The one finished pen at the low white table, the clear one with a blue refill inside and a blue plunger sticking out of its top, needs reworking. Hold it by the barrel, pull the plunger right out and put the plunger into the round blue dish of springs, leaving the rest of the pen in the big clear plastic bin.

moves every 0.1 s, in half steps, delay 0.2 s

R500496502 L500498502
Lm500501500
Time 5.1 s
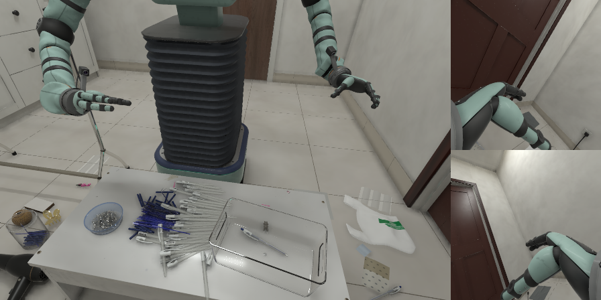C536 R441553369599511499503460409081t513490603i518589604m503589605e368533451 L584560397453523415413502549080t513510603i518411604m503411605e577506502

Li498500500m500516499
Li496500500m500537488
Li496500500m501548468
Li497500500m502538463
Lm502518471
hold
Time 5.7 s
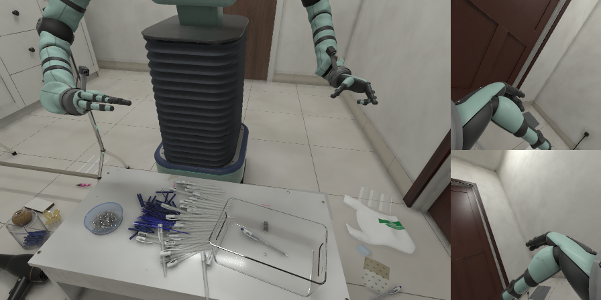C536 R441553369599511499503460409081t513490603i518589604m503589605e368533451 L584560397453523415413502549065t513510603i514411604m504454586e577506502

Lm500502494
Lm500500496
Rm500499500
Ri498500500m500484499
Ri496500500m500463488
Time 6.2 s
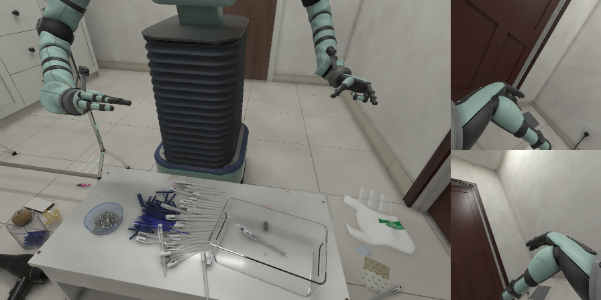C536 R441553369599511499503460409081t513490603i518589604m503589605e368533451 L584560397453523415413502549060t513511603i513411604m505464564e577506502

Ri496500500m501452468
Ri497500500m502462463
Rm502482471
hold
Rm500498494
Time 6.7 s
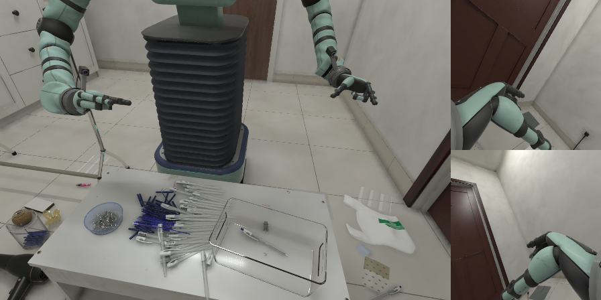C536 R441553369599511499503460409062t513490603i514589604m505539574e368533451 L584560397453523415413502549061t513511603i513411604m505463563e577506502

Rm500500496
R504498498t500506501i499495501 L494500496500504496500t500494501i499505501
R508500494t500509500i499490498 L488504486502512490500t500491500i499510498
R516502490502502500500t500511495i500488494 L480512476504518484500t500488495i500512494
R522502488504504502500t500513488i500487487 L472516470504522480500t500487489i500513488
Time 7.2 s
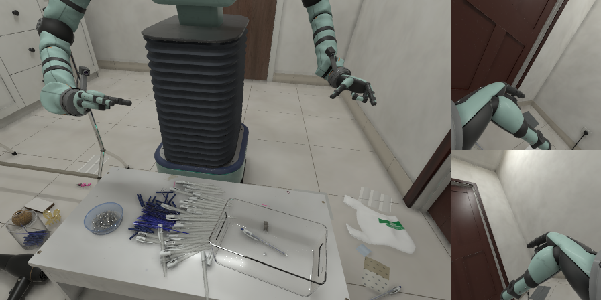C536 R441553369599511499503460409057t513492604i513586605m505537563e368533451 L583560396451524416414504551057t513508604i513414605m505463563e578506501

R524502486506504502500t500512487i500489488 L470518468506526478500t500488487i500511488
R526504484506504502500t500511490i500490492 L470518468506528478500t500490491i500507493
R528506484506504502500t501511495i501490497 L472518466506526478500t500495499i501504500m500500499
R526506486508506504500t501510498i501489500 L470518466506526476500t500501499i500500499
R526506488508506504500t501512500i501490501 L468518466506528476500t500497499i500502499
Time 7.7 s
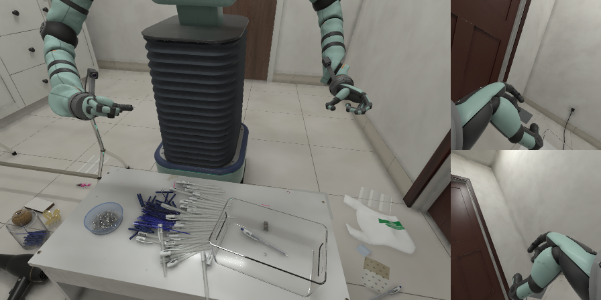C536 R448555364599512496501464407028t513511591i513566591m505537563e372534447 L575566388440538430430517570029t513490592i513432592m505463563e585508491

R524506488508506504500t500502500i500499500m500500499 L468518466506528478500t501490496i501509496m500500499
R524506490510508504500t500506498i501495497m500500497 L470518466508526476500t500500498i500501499m500500501
R522506492510508502500t500497500i501498500m500499500 L468516464506526476500t500499499i500502500m500500501
R518506494508506502500t500501500i500497500m500500501 L466516466506528478500t499504500i499496501
R518506496510506504500t501501501 L468516468506528476500
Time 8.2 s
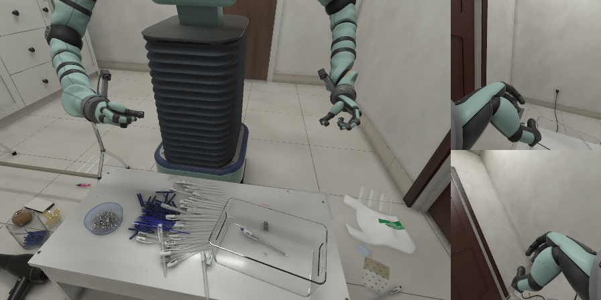C536 R455558360598516491496472404013t514521590i514557590m505537561e376536445 L566573378435556449455526586022t514485590i514437591m505463562e592509478

R516506496510508504500t501503500 L470516468506526476500t500501500
R514504498508508502500t500503499i500496499m500500499 L468516466508526476500i500499500
R512504498508506502500t501509497i502490496m500500497 L468516466508526476500
R512506498510506504500t500502500i500498500m500500499 L468516466506526478500
R512506500510506504500t500500501i499503501m500500501 L466516466506528478500
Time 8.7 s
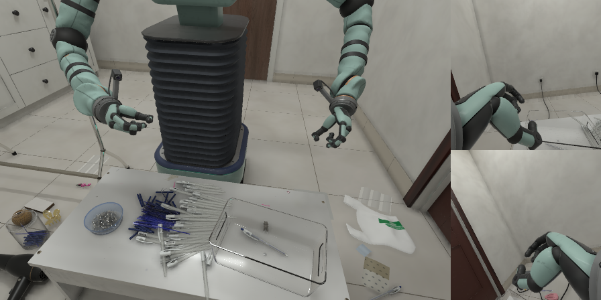C536 R460560358597519486490481402009t515523590i515554591m505537562e380538445 L557580369439572469485528595026t513487590i513434591m505463563e597509461

R512504500508506504500 L466516466506528476500
R510504500508506502500 L466516466506526476500
R508502500506504502500t500499500 L464516466506526476500
R506500502504504502500 L464516466506528476500
R504500502504504502500 L466516466506528476500
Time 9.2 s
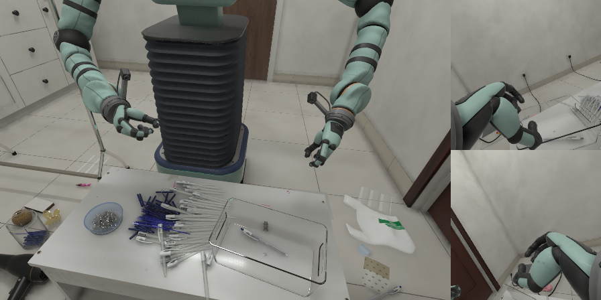C536 R463563358596523483485489402008t515525591i515554591m505537562e382539445 L547586360450586487516523596026t513487590i513434591m505463563e598507439

L464516468508526476500
L464516468508526476500
L466516468506528476500
L466518468506528476500
L464518468506526476500
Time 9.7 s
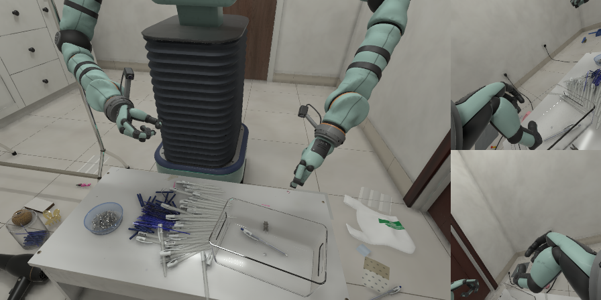C536 R464563357595525482483491402009t515525590i515555591m505537562e383539445 L538593351469595503544512589026t513487590i513434591m505463563e592501414

L464516470506524478500
L470512472506522480500
L476508476504518482500
L484504486502512488500
L492500496502506494500
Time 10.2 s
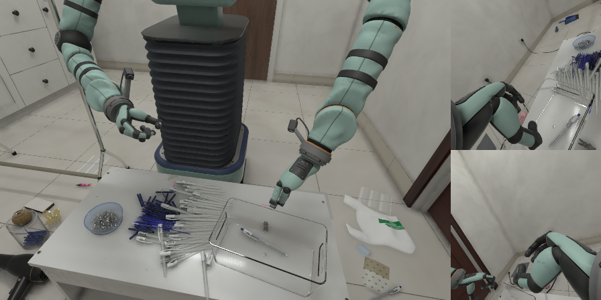C536 R464563357595525481483491402009t515525590i515555591m505537562e383539445 L531598343489599511563498578026t513487590i513434591m505463563e575495390

hold
hold
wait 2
L498496504
R500494502 L498494506
hold
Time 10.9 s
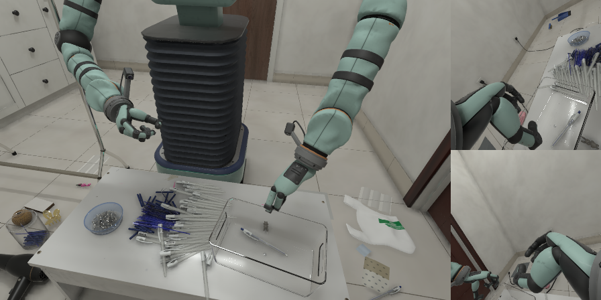C536 R464563357595525482483491402009t515525590i515555591m505537562e383539445 L529599341495599513567494574026t513487590i513434591m505463563e569493385

L500494502
hold
hold
R498498502 L500498502
R498510502502500498500e498512494 L500512504e498518496
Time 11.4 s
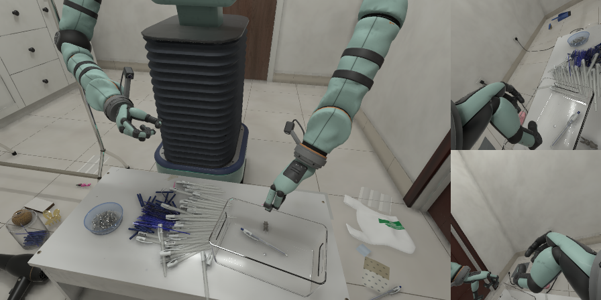C536 R464563358595525482483491402009t515525590i515555591m505537562e382539445 L529599341495599513567494574026t513487590i513434591m505463563e570492385

R498530504e494534492 L500532506e502536490
R500548502502500500500e492554492 L498548504502500500500e506550486
R500554500e494560492 L500552502e510556486
R500546502e494560494 L500546502e512552488
R500534502e492558496 L500534502e514544488
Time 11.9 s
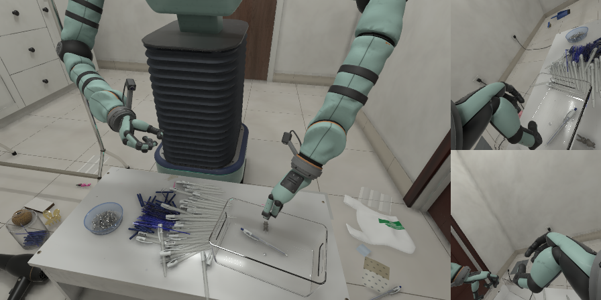C536 R464572358595524482483493402009t515525590i515555591m505537562e382546444 L529608342495599514567493574026t513487590i513434591m505463563e571499384

R500530502e494558496 L498530502e516542488
R498526500e494560498 L498524498e516538490
R498510500498500500500e494558500 L498510496498500500500e520526492
R500494500496500500500e498532500 L498494498
hold
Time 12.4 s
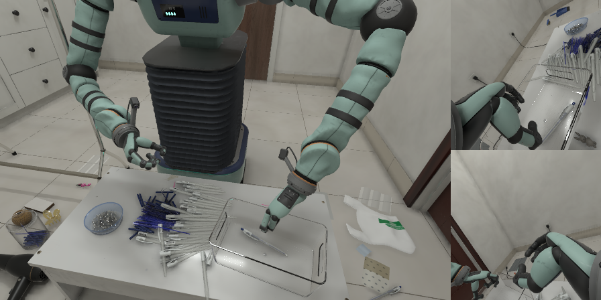C536 R464582358595525482483493402009t515525590i515555591m505537562e380563445 L529618342495599514567493574026t513487590i513434591m505463563e576512381

hold
hold
L500502502500500500500
L500504502
L500514504
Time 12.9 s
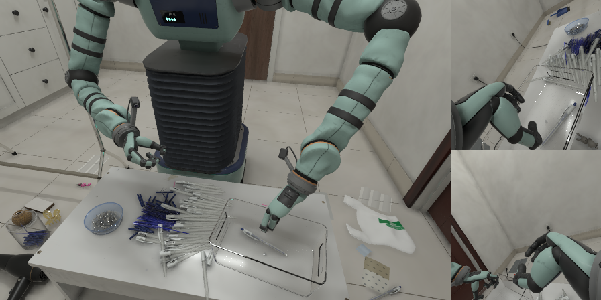C536 R464581358595525482483491402009t515525590i515555591m505537562e380567445 L529617341495599513567494574026t513487590i513434591m505463563e578512381

L500528504
L500542504
L500552506
L500556506498500500500
L500554504
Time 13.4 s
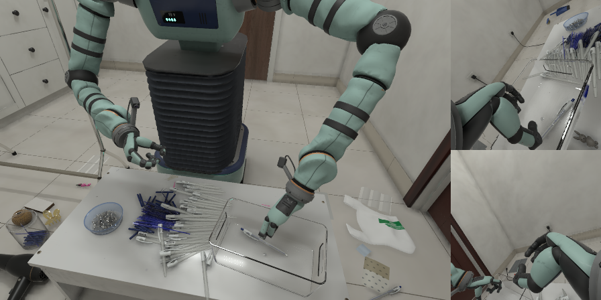C536 R464582358595525482483491402009t515525590i515555591m505537562e380567445 L529626342495599513567493574026t513487590i513434591m505463563e577518382

L502550504
L502544504
L500538504
L500532504
L500522504
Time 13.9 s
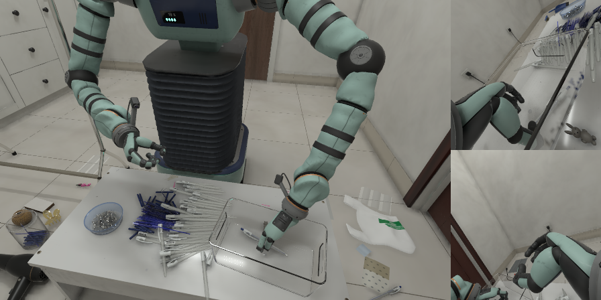C536 R464582358595525482483491402009t515525590i515555591m505537562e380567445 L529639342494599513567494574026t513487590i513434591m505463563e571531383

L500516504
L498512502
L498506502
hold
L500498502
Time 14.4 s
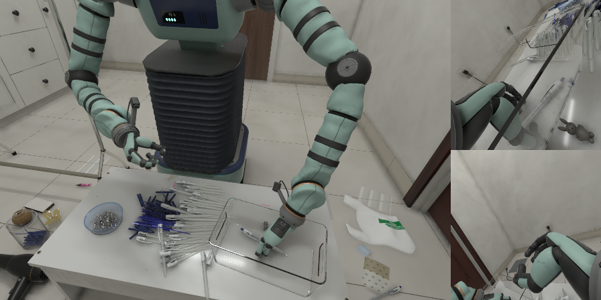C536 R464582358595525482483491402009t515525590i515555591m505537562e380567445 L529647343495599513567494574026t513487590i513434591m505463563e567538384

hold
Lt500501500
Lt500497500i500504500
Lt500496500i500505500
hold
Lt501497500i501505500
Li501505500
hold
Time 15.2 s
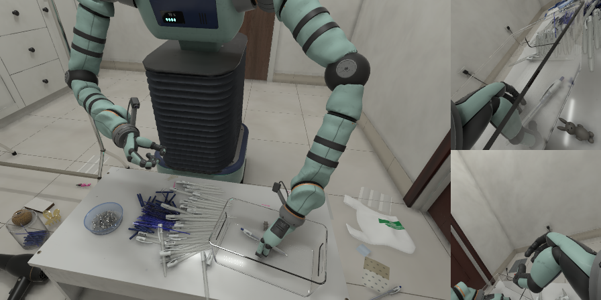C536 R464582358595525482483491402009t515525590i515555591m505537562e380567445 L529647343495599513567494574021t513484590i514438591m505463563e566538384

Lt500498500i500504500
Lt500496500i500504500
L500490502i500504500
L500484502t501496500i501504500
L500478502t501496500i501504500
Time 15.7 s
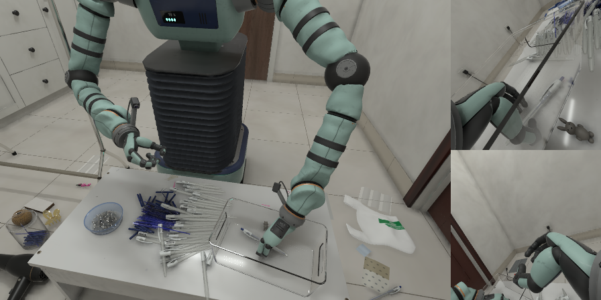C536 R464582358595525482483491402009t515525590i515555591m505537562e380567445 L529647343495599513567494574014t514481590i514444591m505463563e566538384

L500476500i501504500
L498472500t500496500i500504500
L498464500i500504501
L498450500t500497500i500504501
L498438500t500497500i500505500
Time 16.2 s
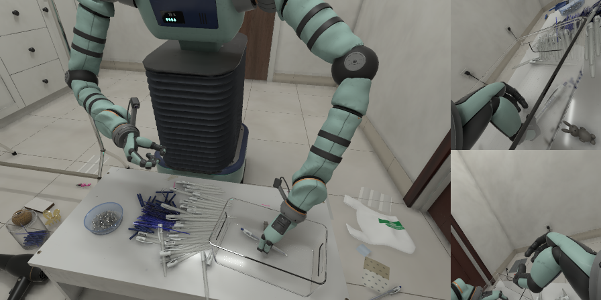C536 R464582358595524482483491402009t515525590i515555591m505537562e380567445 L529642342495599512567494574006t515476591i516450591m505463563e570534384

L498428500t500497500i501505499
L498424502t500496500i501504499
L498426502t500496500
L496434504t500495500
L496456504t500495500i500501500
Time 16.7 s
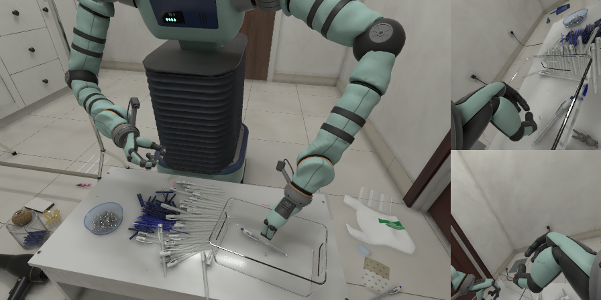C536 R464582358595524482483491402009t515525590i515555591m505537562e380567445 L529625342495599512567494574000t515471591i516456591m505463563e577520383

L498482504t500495500
Lt500499499
Lt500497498i500504498m500500499
Lt501496497i501505497m500500498
L500504502t500499498i500501498
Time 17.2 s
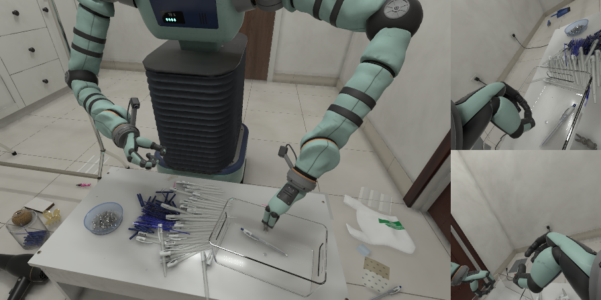C536 R464582358595525482483491402009t515525590i515555591m505537562e380567445 L528616342495599512567494574000t514467591i516457592m505463563e580512383

L500518500t500508501i499490501
L500536500t498517501i497480501m500500501
L502548502t499520501i497478501
L502554502
L502558502i499492499
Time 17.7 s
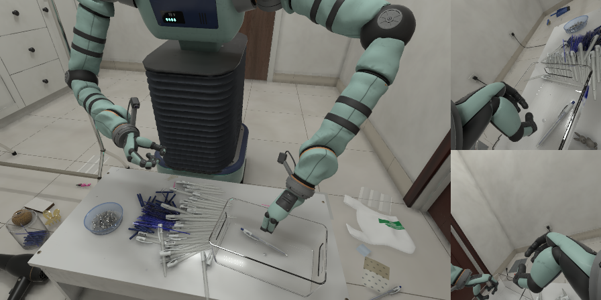C536 R464582358595525482483491402009t515525590i515555591m505537562e380567445 L528622342495599513567494574009t514476591i515446592m505463561e578516382

L502556502t500503499
L502548502
L502542502
L500536504
L500528504
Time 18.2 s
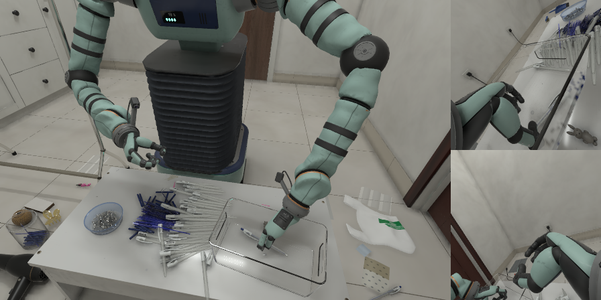C536 R464582358595525482483491402009t515525590i515555591m505537562e380567445 L529638342494599513567494574026t513487590i513434591m505463562e572529383

L500520502
L500516504
L498510504
L500504502
hold
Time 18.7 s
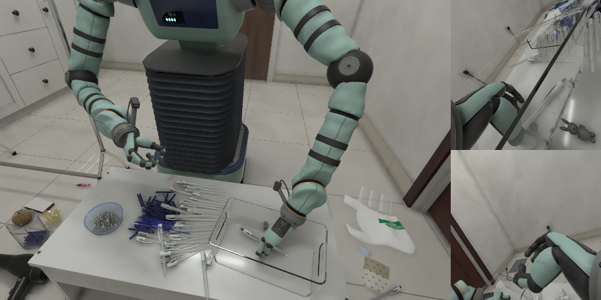C536 R464582358595525482483491402009t515525590i515555591m505537562e380567445 L529646343495599513567494574026t513487590i513434591m505463562e567537384

hold
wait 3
L500494500
hold
hold
hold
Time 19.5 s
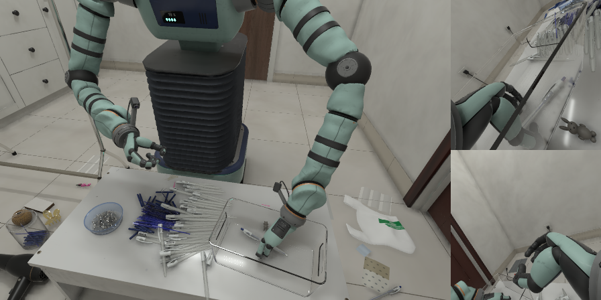C536 R464582358595525482483491402009t515525590i515555591m505537562e380567445 L529646342495599512567494574026t513487590i513434591m505463562e566537384

Lt500496500i500505500
L500498502
Li501505500
Lt501498500i501505500
Lt501498500i501505500
Lt500501500i500505500
Lt499504500i500505500
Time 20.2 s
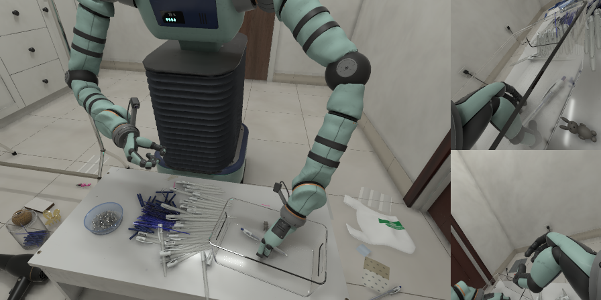C536 R464582358595525482483491402009t515525590i515555591m505537562e380567445 L529647342495599513567494574020t513484590i514439591m505463562e566538384

Li500505500
Li501505500
Lt500501500i501505500
Li500505500
Li500505500
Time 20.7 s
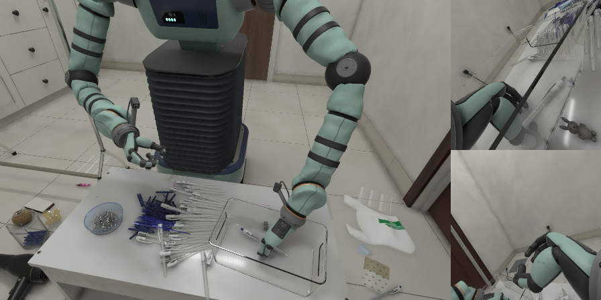C536 R464582358595525482483491402009t515525590i515555591m505537562e380567445 L529647342495599513567494574019t513487590i515447592m505463562e566538384

Li500505500
Li501505500
Li501505500
Lt500498500i500501499
Lt500495499i500503498m500500498
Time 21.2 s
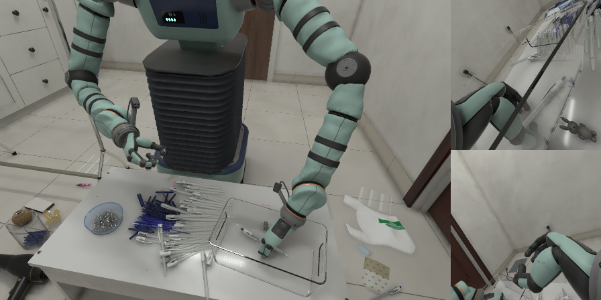C536 R464582358595525482483491402009t515525590i515555591m505537562e380567445 L529647342495599513567494574015t513487590i516454592m505463562e566538384

Lt501495500i500502500m500500501
Lt501496500m500500501
Lt501496501
Lt501495500
Lt501495500
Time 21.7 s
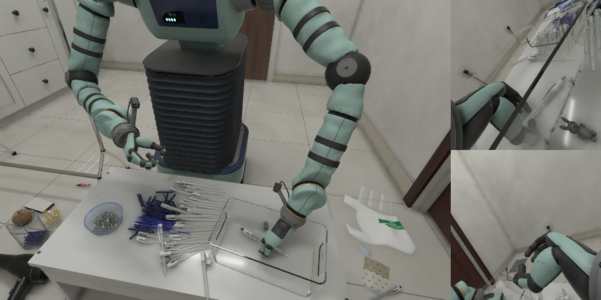C536 R464582358595525482483491402009t515525590i515555591m505537562e380567445 L529647342495599513567494574009t514482590i516458592m505463562e566538384

Lt500495500
Lt500495500
Lt500497500
Lt500498499i500503498m500500499
Lt500497498i501505497m500500497
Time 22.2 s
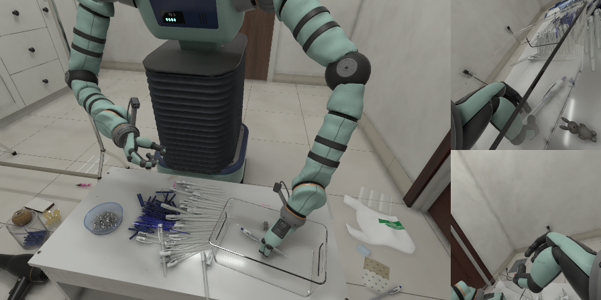C536 R464582358595525482483491402009t515525590i515555591m505537562e380567445 L529646342495599513567494574002t514475591i516458592m505463563e566538384

hold
Lt500496498i501506496m500500497
Lm500500497
hold
hold
Lm500500497
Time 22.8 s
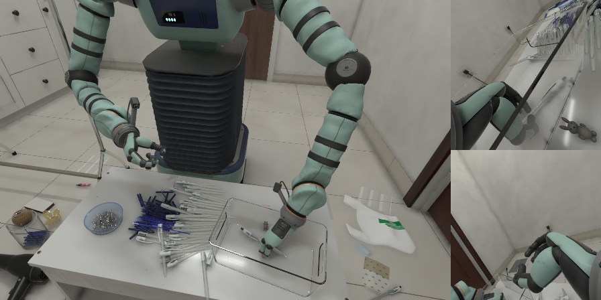C536 R464582358595525482483491402009t515525590i515555591m505537562e380567445 L529646342495599513567494574001t514474591i516457592m506463559e566538384

hold
hold
hold
hold
hold
hold
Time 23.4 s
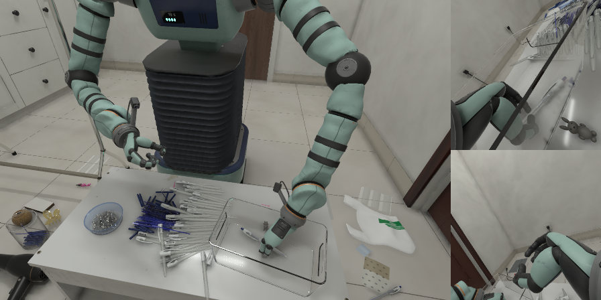C536 R464582358595525482483491402009t515525590i515555591m505537562e380567445 L529646342495599513567494574001t514474591i516458592m506463555e566538384

L498488504
L498480504
L500478502
L500476500
L500470498
L498462500
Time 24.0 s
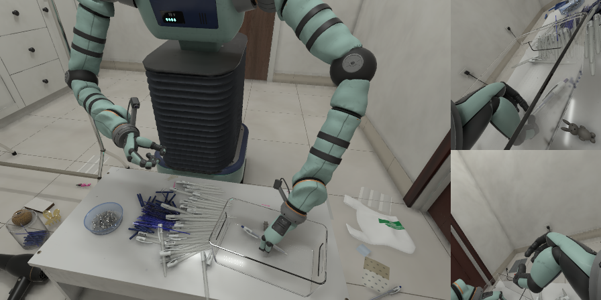C536 R464582358595524482483491402009t515525590i515555591m505537562e380567445 L529643342495599512567494574001t514474591i516458592m506463555e568535384

L498448500
L498436498
L500426500
L498418502
L496424504
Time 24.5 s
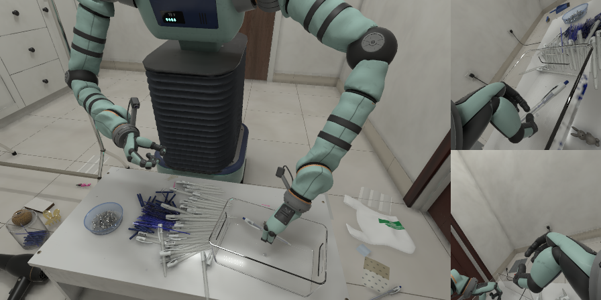C536 R464582358595524482483491402009t515525590i515555591m505537562e380567445 L529630341495599512567494574001t514474591i516458592m506463555e574526383

L496438502
L498462502
hold
hold
hold
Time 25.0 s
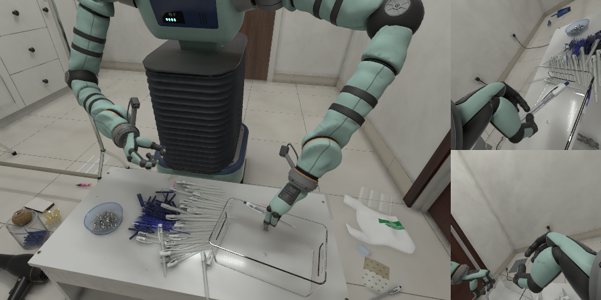C536 R464582358595524482483491402009t515525590i515555591m505537562e380567445 L529615341495599512567494574001t514474591i516458592m506463555e580511382

hold
hold
hold
hold
R502494502 L496490504502496506500
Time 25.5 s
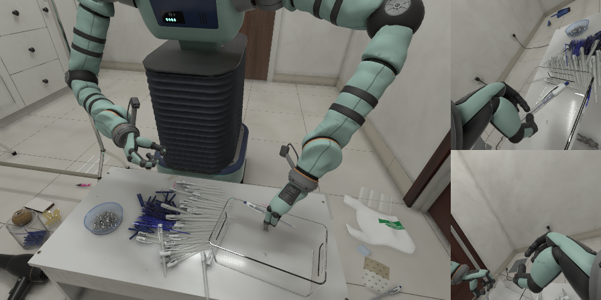C536 R464582358595525482483491402009t515525590i515555591m505537562e380567445 L529615342495599513567494574001t514474591i516458592m506463555e579511382

R506492502 L492484504504494514500t501491495i502509494
R510490502502500498500 L490480506506492522500t502485492i503514490
R512488500 L486476508508490528500t502482489i504517486m500500499
R514486500502500498500 L484476508510490530500m500499498
R514486500 L482476510510490532500t502481489i504517486
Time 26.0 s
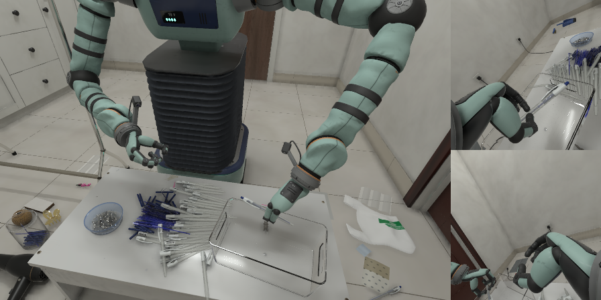C536 R466581358595524482483492402009t515525590i515555591m505537562e381568445 L527612342482597516563499577001t515474591i516458592m506463555e581510383

R514488500500500498500 L480478510510488532500e506514510
R514486502502500498500 L480478508510488532500
R514486502502500498500 L478480508510488532500
R514486500 L476480510510488532500
R514486500502500498500 L476482510508488532500
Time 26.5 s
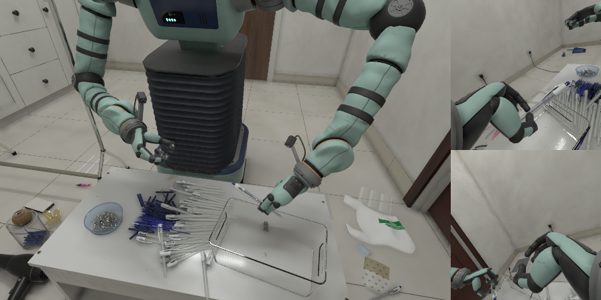C536 R470578357596523482483494402009t515525590i515555591m505537562e384569445 L520606344452585522553509584001t515473591i516458592m506462553e582511385

R514486502 L474482510508488534500
R514488502500500498500 L474484510510488534500
R514488502502500498500 L474484510510488532500
R514486500502500498500 L474484510510488532500
R516486500 L472486512510488532500
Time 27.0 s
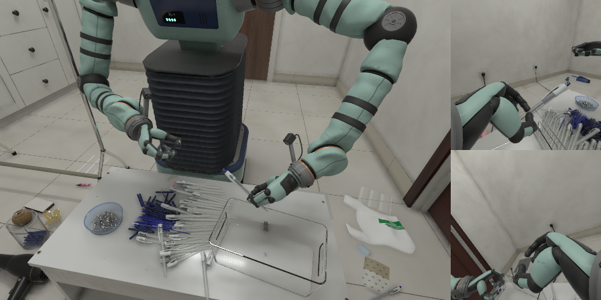C536 R474575357596521483483496402009t515525590i515555591m505537562e388570444 L513601347426564522540514591000t515473590i516458592m506462553e583517388

R516488502502500498500 L470486512510488532500
R514488502 L470488512508488532500
R514486502500500498500 L470488512508488532500
R514486502500498496500 L468488512510488532500
R514486500502498498500 L468488510510488532500
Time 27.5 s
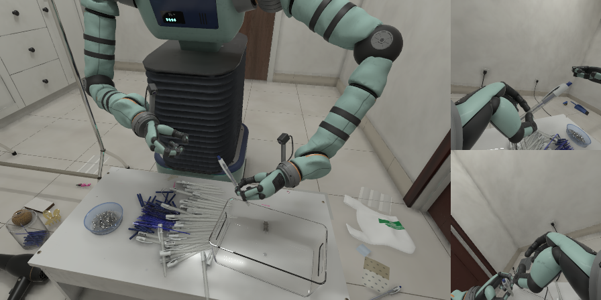C536 R478572357596520483483497401009t515525590i515555591m505537562e393572444 L504597350408536518524515596000t515473590i516458592m506462553e581525390

R514486500502500498500 L468490512510488532500
R514486502 L466492514510488532500
R514488502502500498500 L466490512508488532500e472542506
R512488500 L468490512508488530500
R510490500 L470490512508490528500
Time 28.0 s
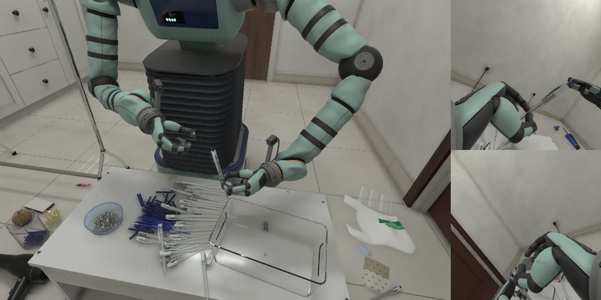C536 R483569357597518484484499401009t515525590i515555591m505537562e397572443 L495594352400505509509510599000t514473590i516458592m506462553e577536393

R506492502 L474492510508492522500
R504492502 L480494506506492518500
R502494502500500498500 L488496504
hold
Lt502483490i504517485
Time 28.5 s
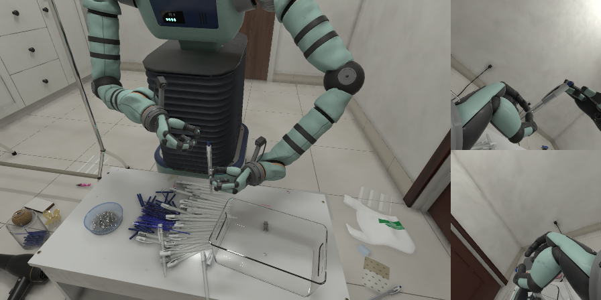C536 R485568357597518484484500401009t515525590i515555591m505537562e400573443 L488592354402483500499504600000t514473591i516458592m506462553e572545396

L500496502
R500498502
R506504504496500504500
R512510508492498506500
R516512508490498506500
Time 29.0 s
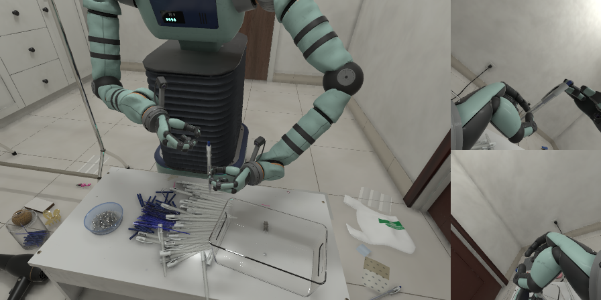C536 R485568357597518484484500401009t515525590i515555591m505537562e400573443 L488592354402483500499504600000t514473591i516458592m506462553e571546396

R520508504490498506500
R518506500
R514502500
R508500500
R504498500
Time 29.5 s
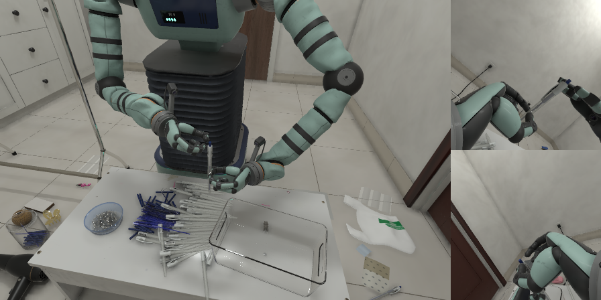C536 R490571357596521484485492401009t515525590i515555591m505537562e403573443 L488592354402483500499504600000t515473591i516458592m506462553e571546396

hold
hold
hold
R504496502
R508496502
R506496500
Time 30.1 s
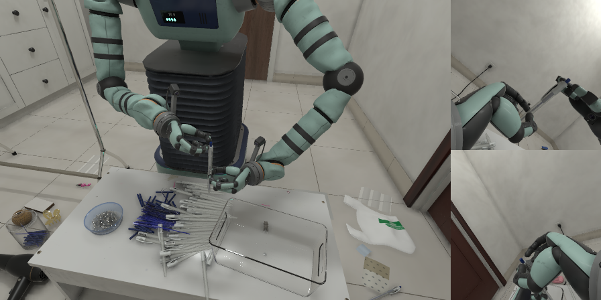C536 R491572357596521484485492401009t515525590i515555591m505537562e404573442 L488592354402483500499504600001t515473591i516458592m506462553e571546396

R504496500
hold
hold
hold
Rt500505500i500495500
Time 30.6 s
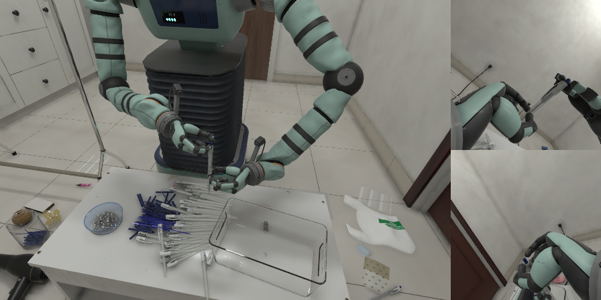C536 R493571357596521484485492401009t515525590i515555591m505537562e406573442 L488592354402483500499504600001t515473591i516458592m506462553e571546396

hold
Ri501495500
Ri501495500
Ri501495500
Rt500501500i500495500
Rt500503500i500497500
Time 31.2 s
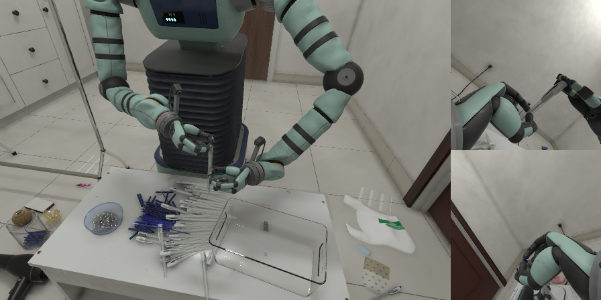C536 R493571357596521484485492401001t515529590i516549592m505537562e406573442 L488592354402483500499504600001t515473591i516458592m506462553e571546396

Ri500501500
Rt501504498i501495497m500500499
Rt501509494i502489493m500500497
Rt502513492i503485490
Rm500500497
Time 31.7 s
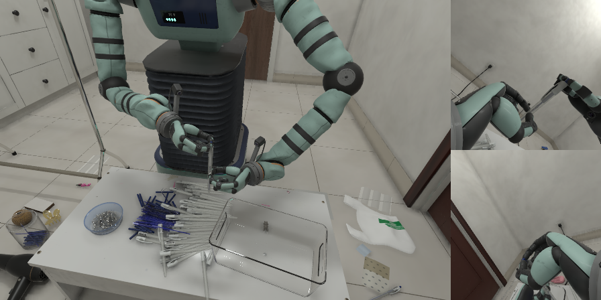C536 R493571357596521484485492401000t515531590i516546592m505537562e406573442 L488592354402483500499504600001t515473591i516458592m506462553e571546396

Rt502513493i502486491m500500497
Lt502483491i504518484
Rm500500497
Rt502513492
R500492502
R500488502m500500498
R500486502 L500496502500500500500
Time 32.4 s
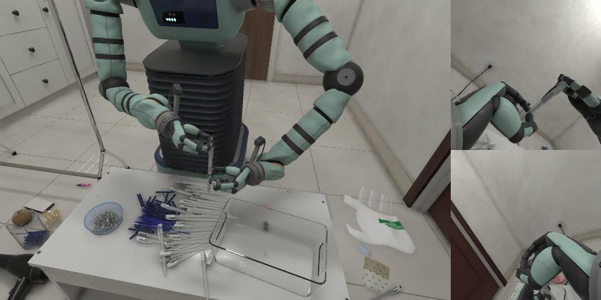C536 R493571357596521484485492401000t515532590i516544591m505537556e406573442 L488592354402483500499504600001t515473591i516458592m506462553e571546396

R500482502 L500498502
R500474504m500501498
R498474504
R500470504
R502464504 Lt502486493i504515487
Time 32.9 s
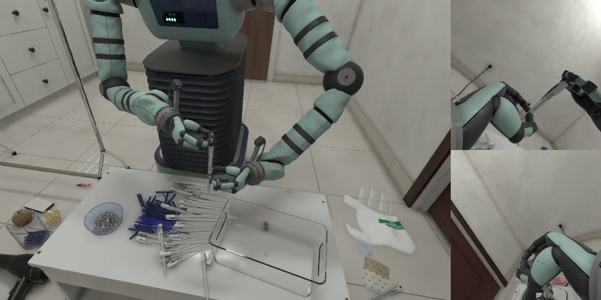C536 R493568357596521484485492401000t515532590i516544591m506537554e407573442 L488592354402482500499504600001t515473591i516458592m506462553e571546396

R500460504
R500460504 Lt502490495i503512490m500501501
R502464504 Lt501493497i502510492m500501502
R502468504 Lt501497499i502507495m500501503
R500474504
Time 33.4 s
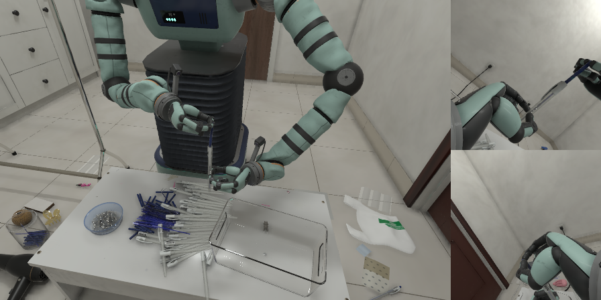C536 R493559358596521484485492401000t515532590i516544592m505538553e409573442 L488592354402482500499504600001t515474591i516458592m506462553e571546396

R500484502 Lt500497499m500500503
R500492502 Lm500500503
Lt500496498i502507494
Lt500495498i502508494
Lt500494498
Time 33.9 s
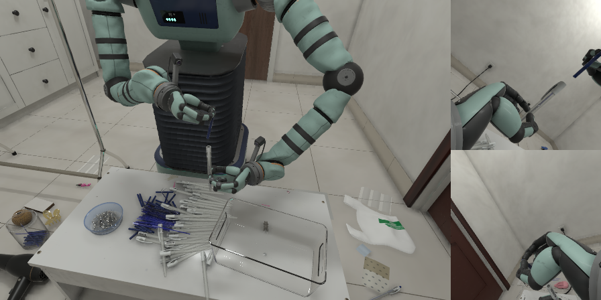C536 R494554358596521484485492401000t514532589i516544591m505538553e410573441 L488592354402482500499504600001t515474591i516458592m506463557e571546396

R492500500500502502500 L502496500498502496500i502509493
R482506498498502508500 L510496496496504490500
R468514496498504514500 L518498492496506480500t500492497i502510492m500500499
R456522493498506518500 L524498492494510472500
R448528491496506522500 L530498490492512470500t500491496i502511491m500500498
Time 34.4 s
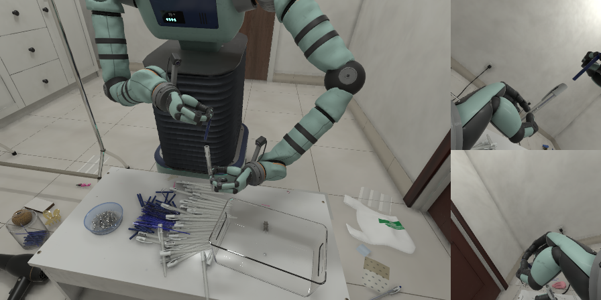C536 R492555358596524483485491402000t514532589i516544591m505538553e409573442 L490592354401486501501505600001t515474591i516458592m506463558e572544395

R444532491496506524500 L530498488490512468500
R442534491496506526500e454494499 L530498490490512466500t501490495i503512490
R442536491496508526500e456494501 L532498490490512464500
R442538493496508526500e464494506 L530500488490512464500t501488495i503513490m500500499
R442540495496506528500 L530502488490512466500
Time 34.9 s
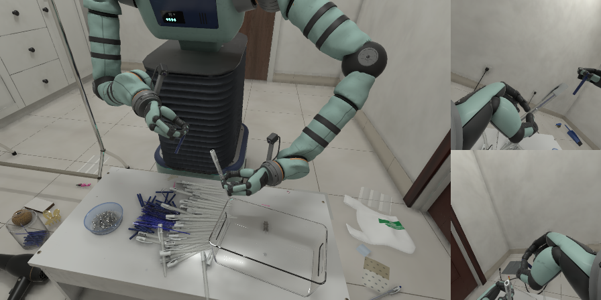C536 R478565355587543477482485403000t514532589i516544591m505538553e399572443 L497594351402515512513511598001t515474591i516458592m506463557e579533392

R442542495496508528500 L530500488490512466500t500487494i503514489
R442544497496508526500 L530500490492512464500
R444546499496506526500 L530500490492512464500t501486493i504514487m500499499
R444548501496508526500 L528502490490514464500
R446548501496508526500 L526504490490514466500t502485492i504515486
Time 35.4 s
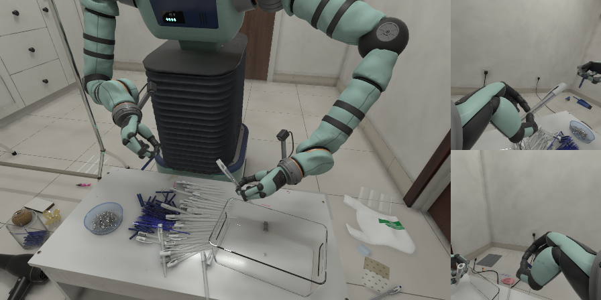C536 R461577353572563469480477405000t514532589i516544591m505538553e390571447 L507596348414548519529513595001t515474591i516459592m506463556e583521389

R448550503498506526500 L528506490492512466500
R450550505496506524500 L528508490492512464500t501483492i504516486m500500499
R450552507496508524500e492500520 L528510490490512464500
R452554507496508524500 L526512490490512464500t501482491i504517485m500500498
R454558509498506522500 L526516490490512464500
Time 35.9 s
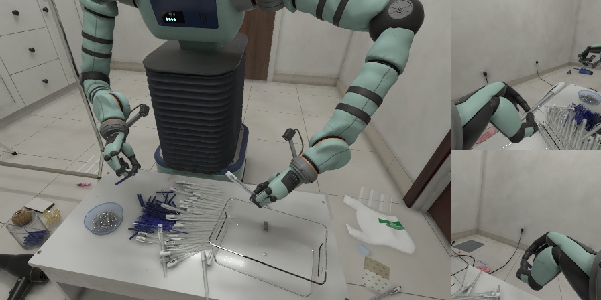C536 R446593353552577463480469407000t514532589i516544591m505538553e386571453 L516600344438575522544510589001t515474591i516459592m506462555e584512387

R456558509498506520500 L528524492490512466500
R456558509496506520500 L526536492492512466500
R458558509496506518500 L524548490492512466500
R460562510498506518500 L522562492492512468500
R462560510498504516500 L516572496494508476500
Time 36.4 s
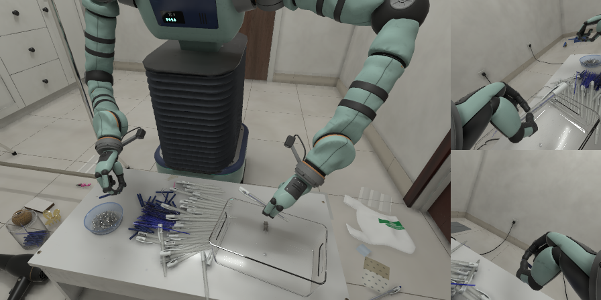C536 R432610354533585458482462409000t514532589i516544591m505538553e387571459 L524608341468593520556502583000t515474591i516459592m506462553e581509383

R466558510498504512500 L506578500496502488500
R470556508498504510500 L500578504498500494500
R474552508498502508500 L500572504498500498500
R478546508 L500560504
R482540508500502502500 L498552504
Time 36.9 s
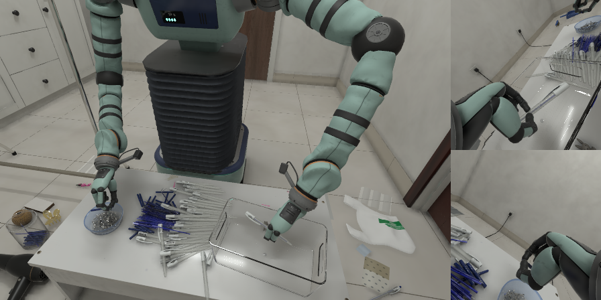C536 R422627357520588456484458410000t514532590i516544591m505538553e395573463 L529629339486598517561495579000t514474591i516459592m506462553e574523381

R486532506 L498542502
R490526506 L500532502
R492518506t504513493i503487490 L500522504
R496512504 L500514504
R498506502 L498506502
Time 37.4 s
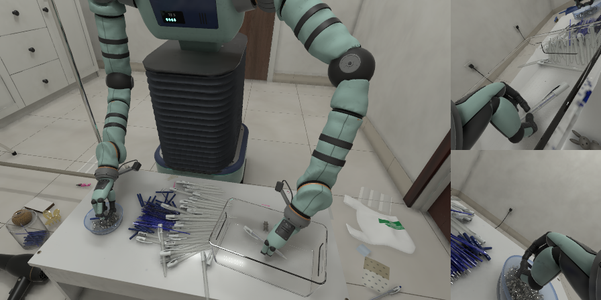C536 R417638358518588455484458411000t514532589i516544591m505538553e404574463 L529642340486598516561495579000t514474591i516459592m506462553e566536382

hold
L500496502
hold
hold
Rt501507497i502493496 Lt501491496i502510493
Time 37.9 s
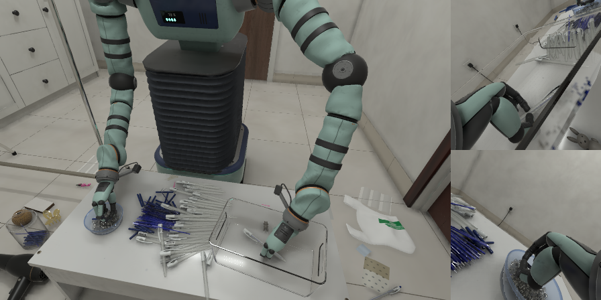C536 R417641359518588455484458411000t516532590i516544591m505538553e406575462 L529646340486598516561495579000t514474591i516459592m506462553e564538383

Rt499500500i500499500 Lt500501500i500501500
Rt500499500i500501500 Li500499500
Rt500498500i500502500 Lt500502500i500498500
Rt501498499i500502499 Lt500502500i500498500
Rt500497500i499503500 Lt500503500i500497501
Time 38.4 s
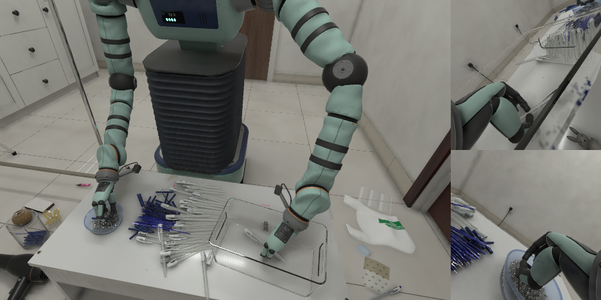C536 R417641359517588455484458411000t515531590i516544592m505538553e406575462 L529646340486598516561495579002t514475591i516458593m506462553e564538383

Rt500495500i499507500m500499503 Lt500507500i499488500m500501503
Rt499497500i499506500m500500505 Lt499511499i498483499m500501506
Rt499499500m500500505 Lt499508499m500502506
Rm500500505 Lt500502499m499500506
Rm500500505 Lt500497500m499500504
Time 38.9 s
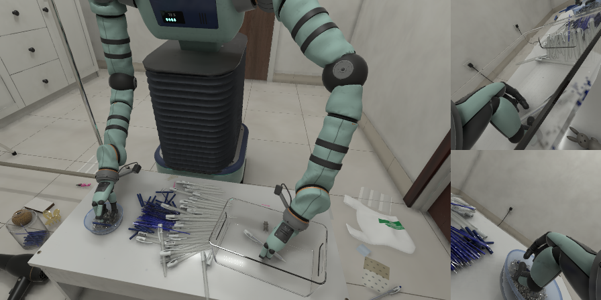C536 R417641359517588455484458411004t516527590i515550592m505537554e406575462 L529646340486598516561495579010t514480591i516451593m506463554e564538383

Rm500499504 Lt501496500
Rm500500502 Lt500497500m500500502
Rm500500501
hold
hold
hold
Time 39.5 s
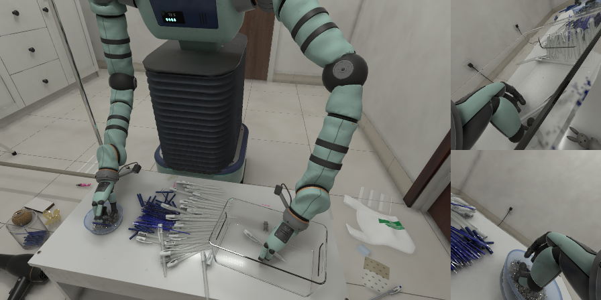C536 R417641359517588455484458411005t515527590i515552591m506537562e406575462 L529646340486598516561495579017t514482590i514439592m505464562e564538383

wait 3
R500492500 L500494502
R498488500 L500488502
R498480502 L498478500
R500468502 L500468500
R500454500e448492505 L500452502
R502440500e438488503 L500436502
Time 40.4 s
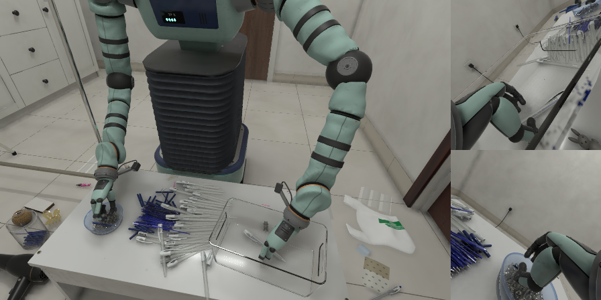C536 R416638359517588456484458411005t515527590i515552591m506537562e403574463 L529643340486598516561495579017t514482590i514439592m505464562e566537383

R512430500e442486501 L500422502
R522422498e454488497 L500408502
R530420496 L504400506
R538424496 L512396512
R542436493 L520404520
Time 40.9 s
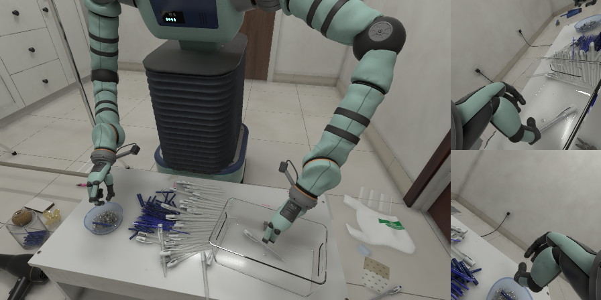C536 R420620358517588456484458411005t515527590i515552591m506537562e389571465 L529623340487598515561496579017t514482590i514439592m505464562e576521382

R544448493 L528418526
R538462494 L530438526
R530474496 L526460522
R518484498 L516478514
R508492500 L506490508
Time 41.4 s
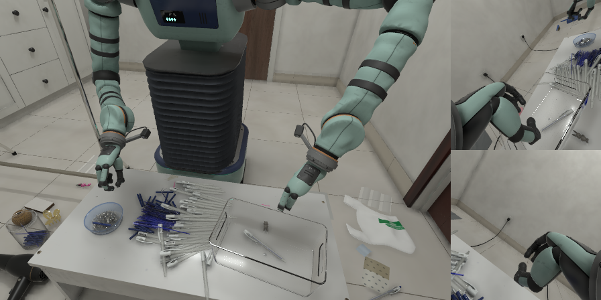C536 R430607357517588456484458411005t515527590i515552591m506537562e391572463 L535602344487598515561496579017t514482590i514439592m505464562e585499387

hold
hold
hold
hold
hold
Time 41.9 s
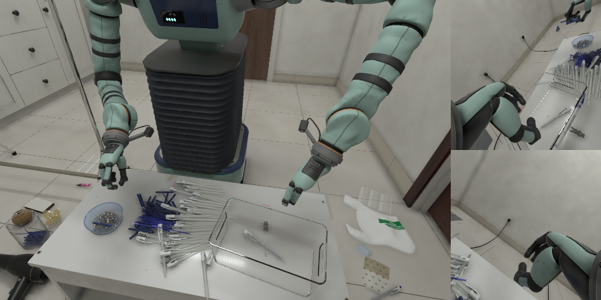C536 R433605356517588456484458411005t515527590i515552591m506537562e393573462 L537600346486598516561496579017t514482590i514439592m505464562e586496388

hold
hold
hold
hold
hold
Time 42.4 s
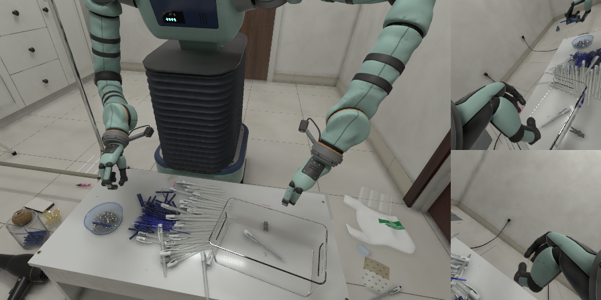C536 R433605356517588455484458411005t515527590i515552591m506537562e393573462 L537600346486598516561495579017t514482590i514439592m505464562e586496388

done
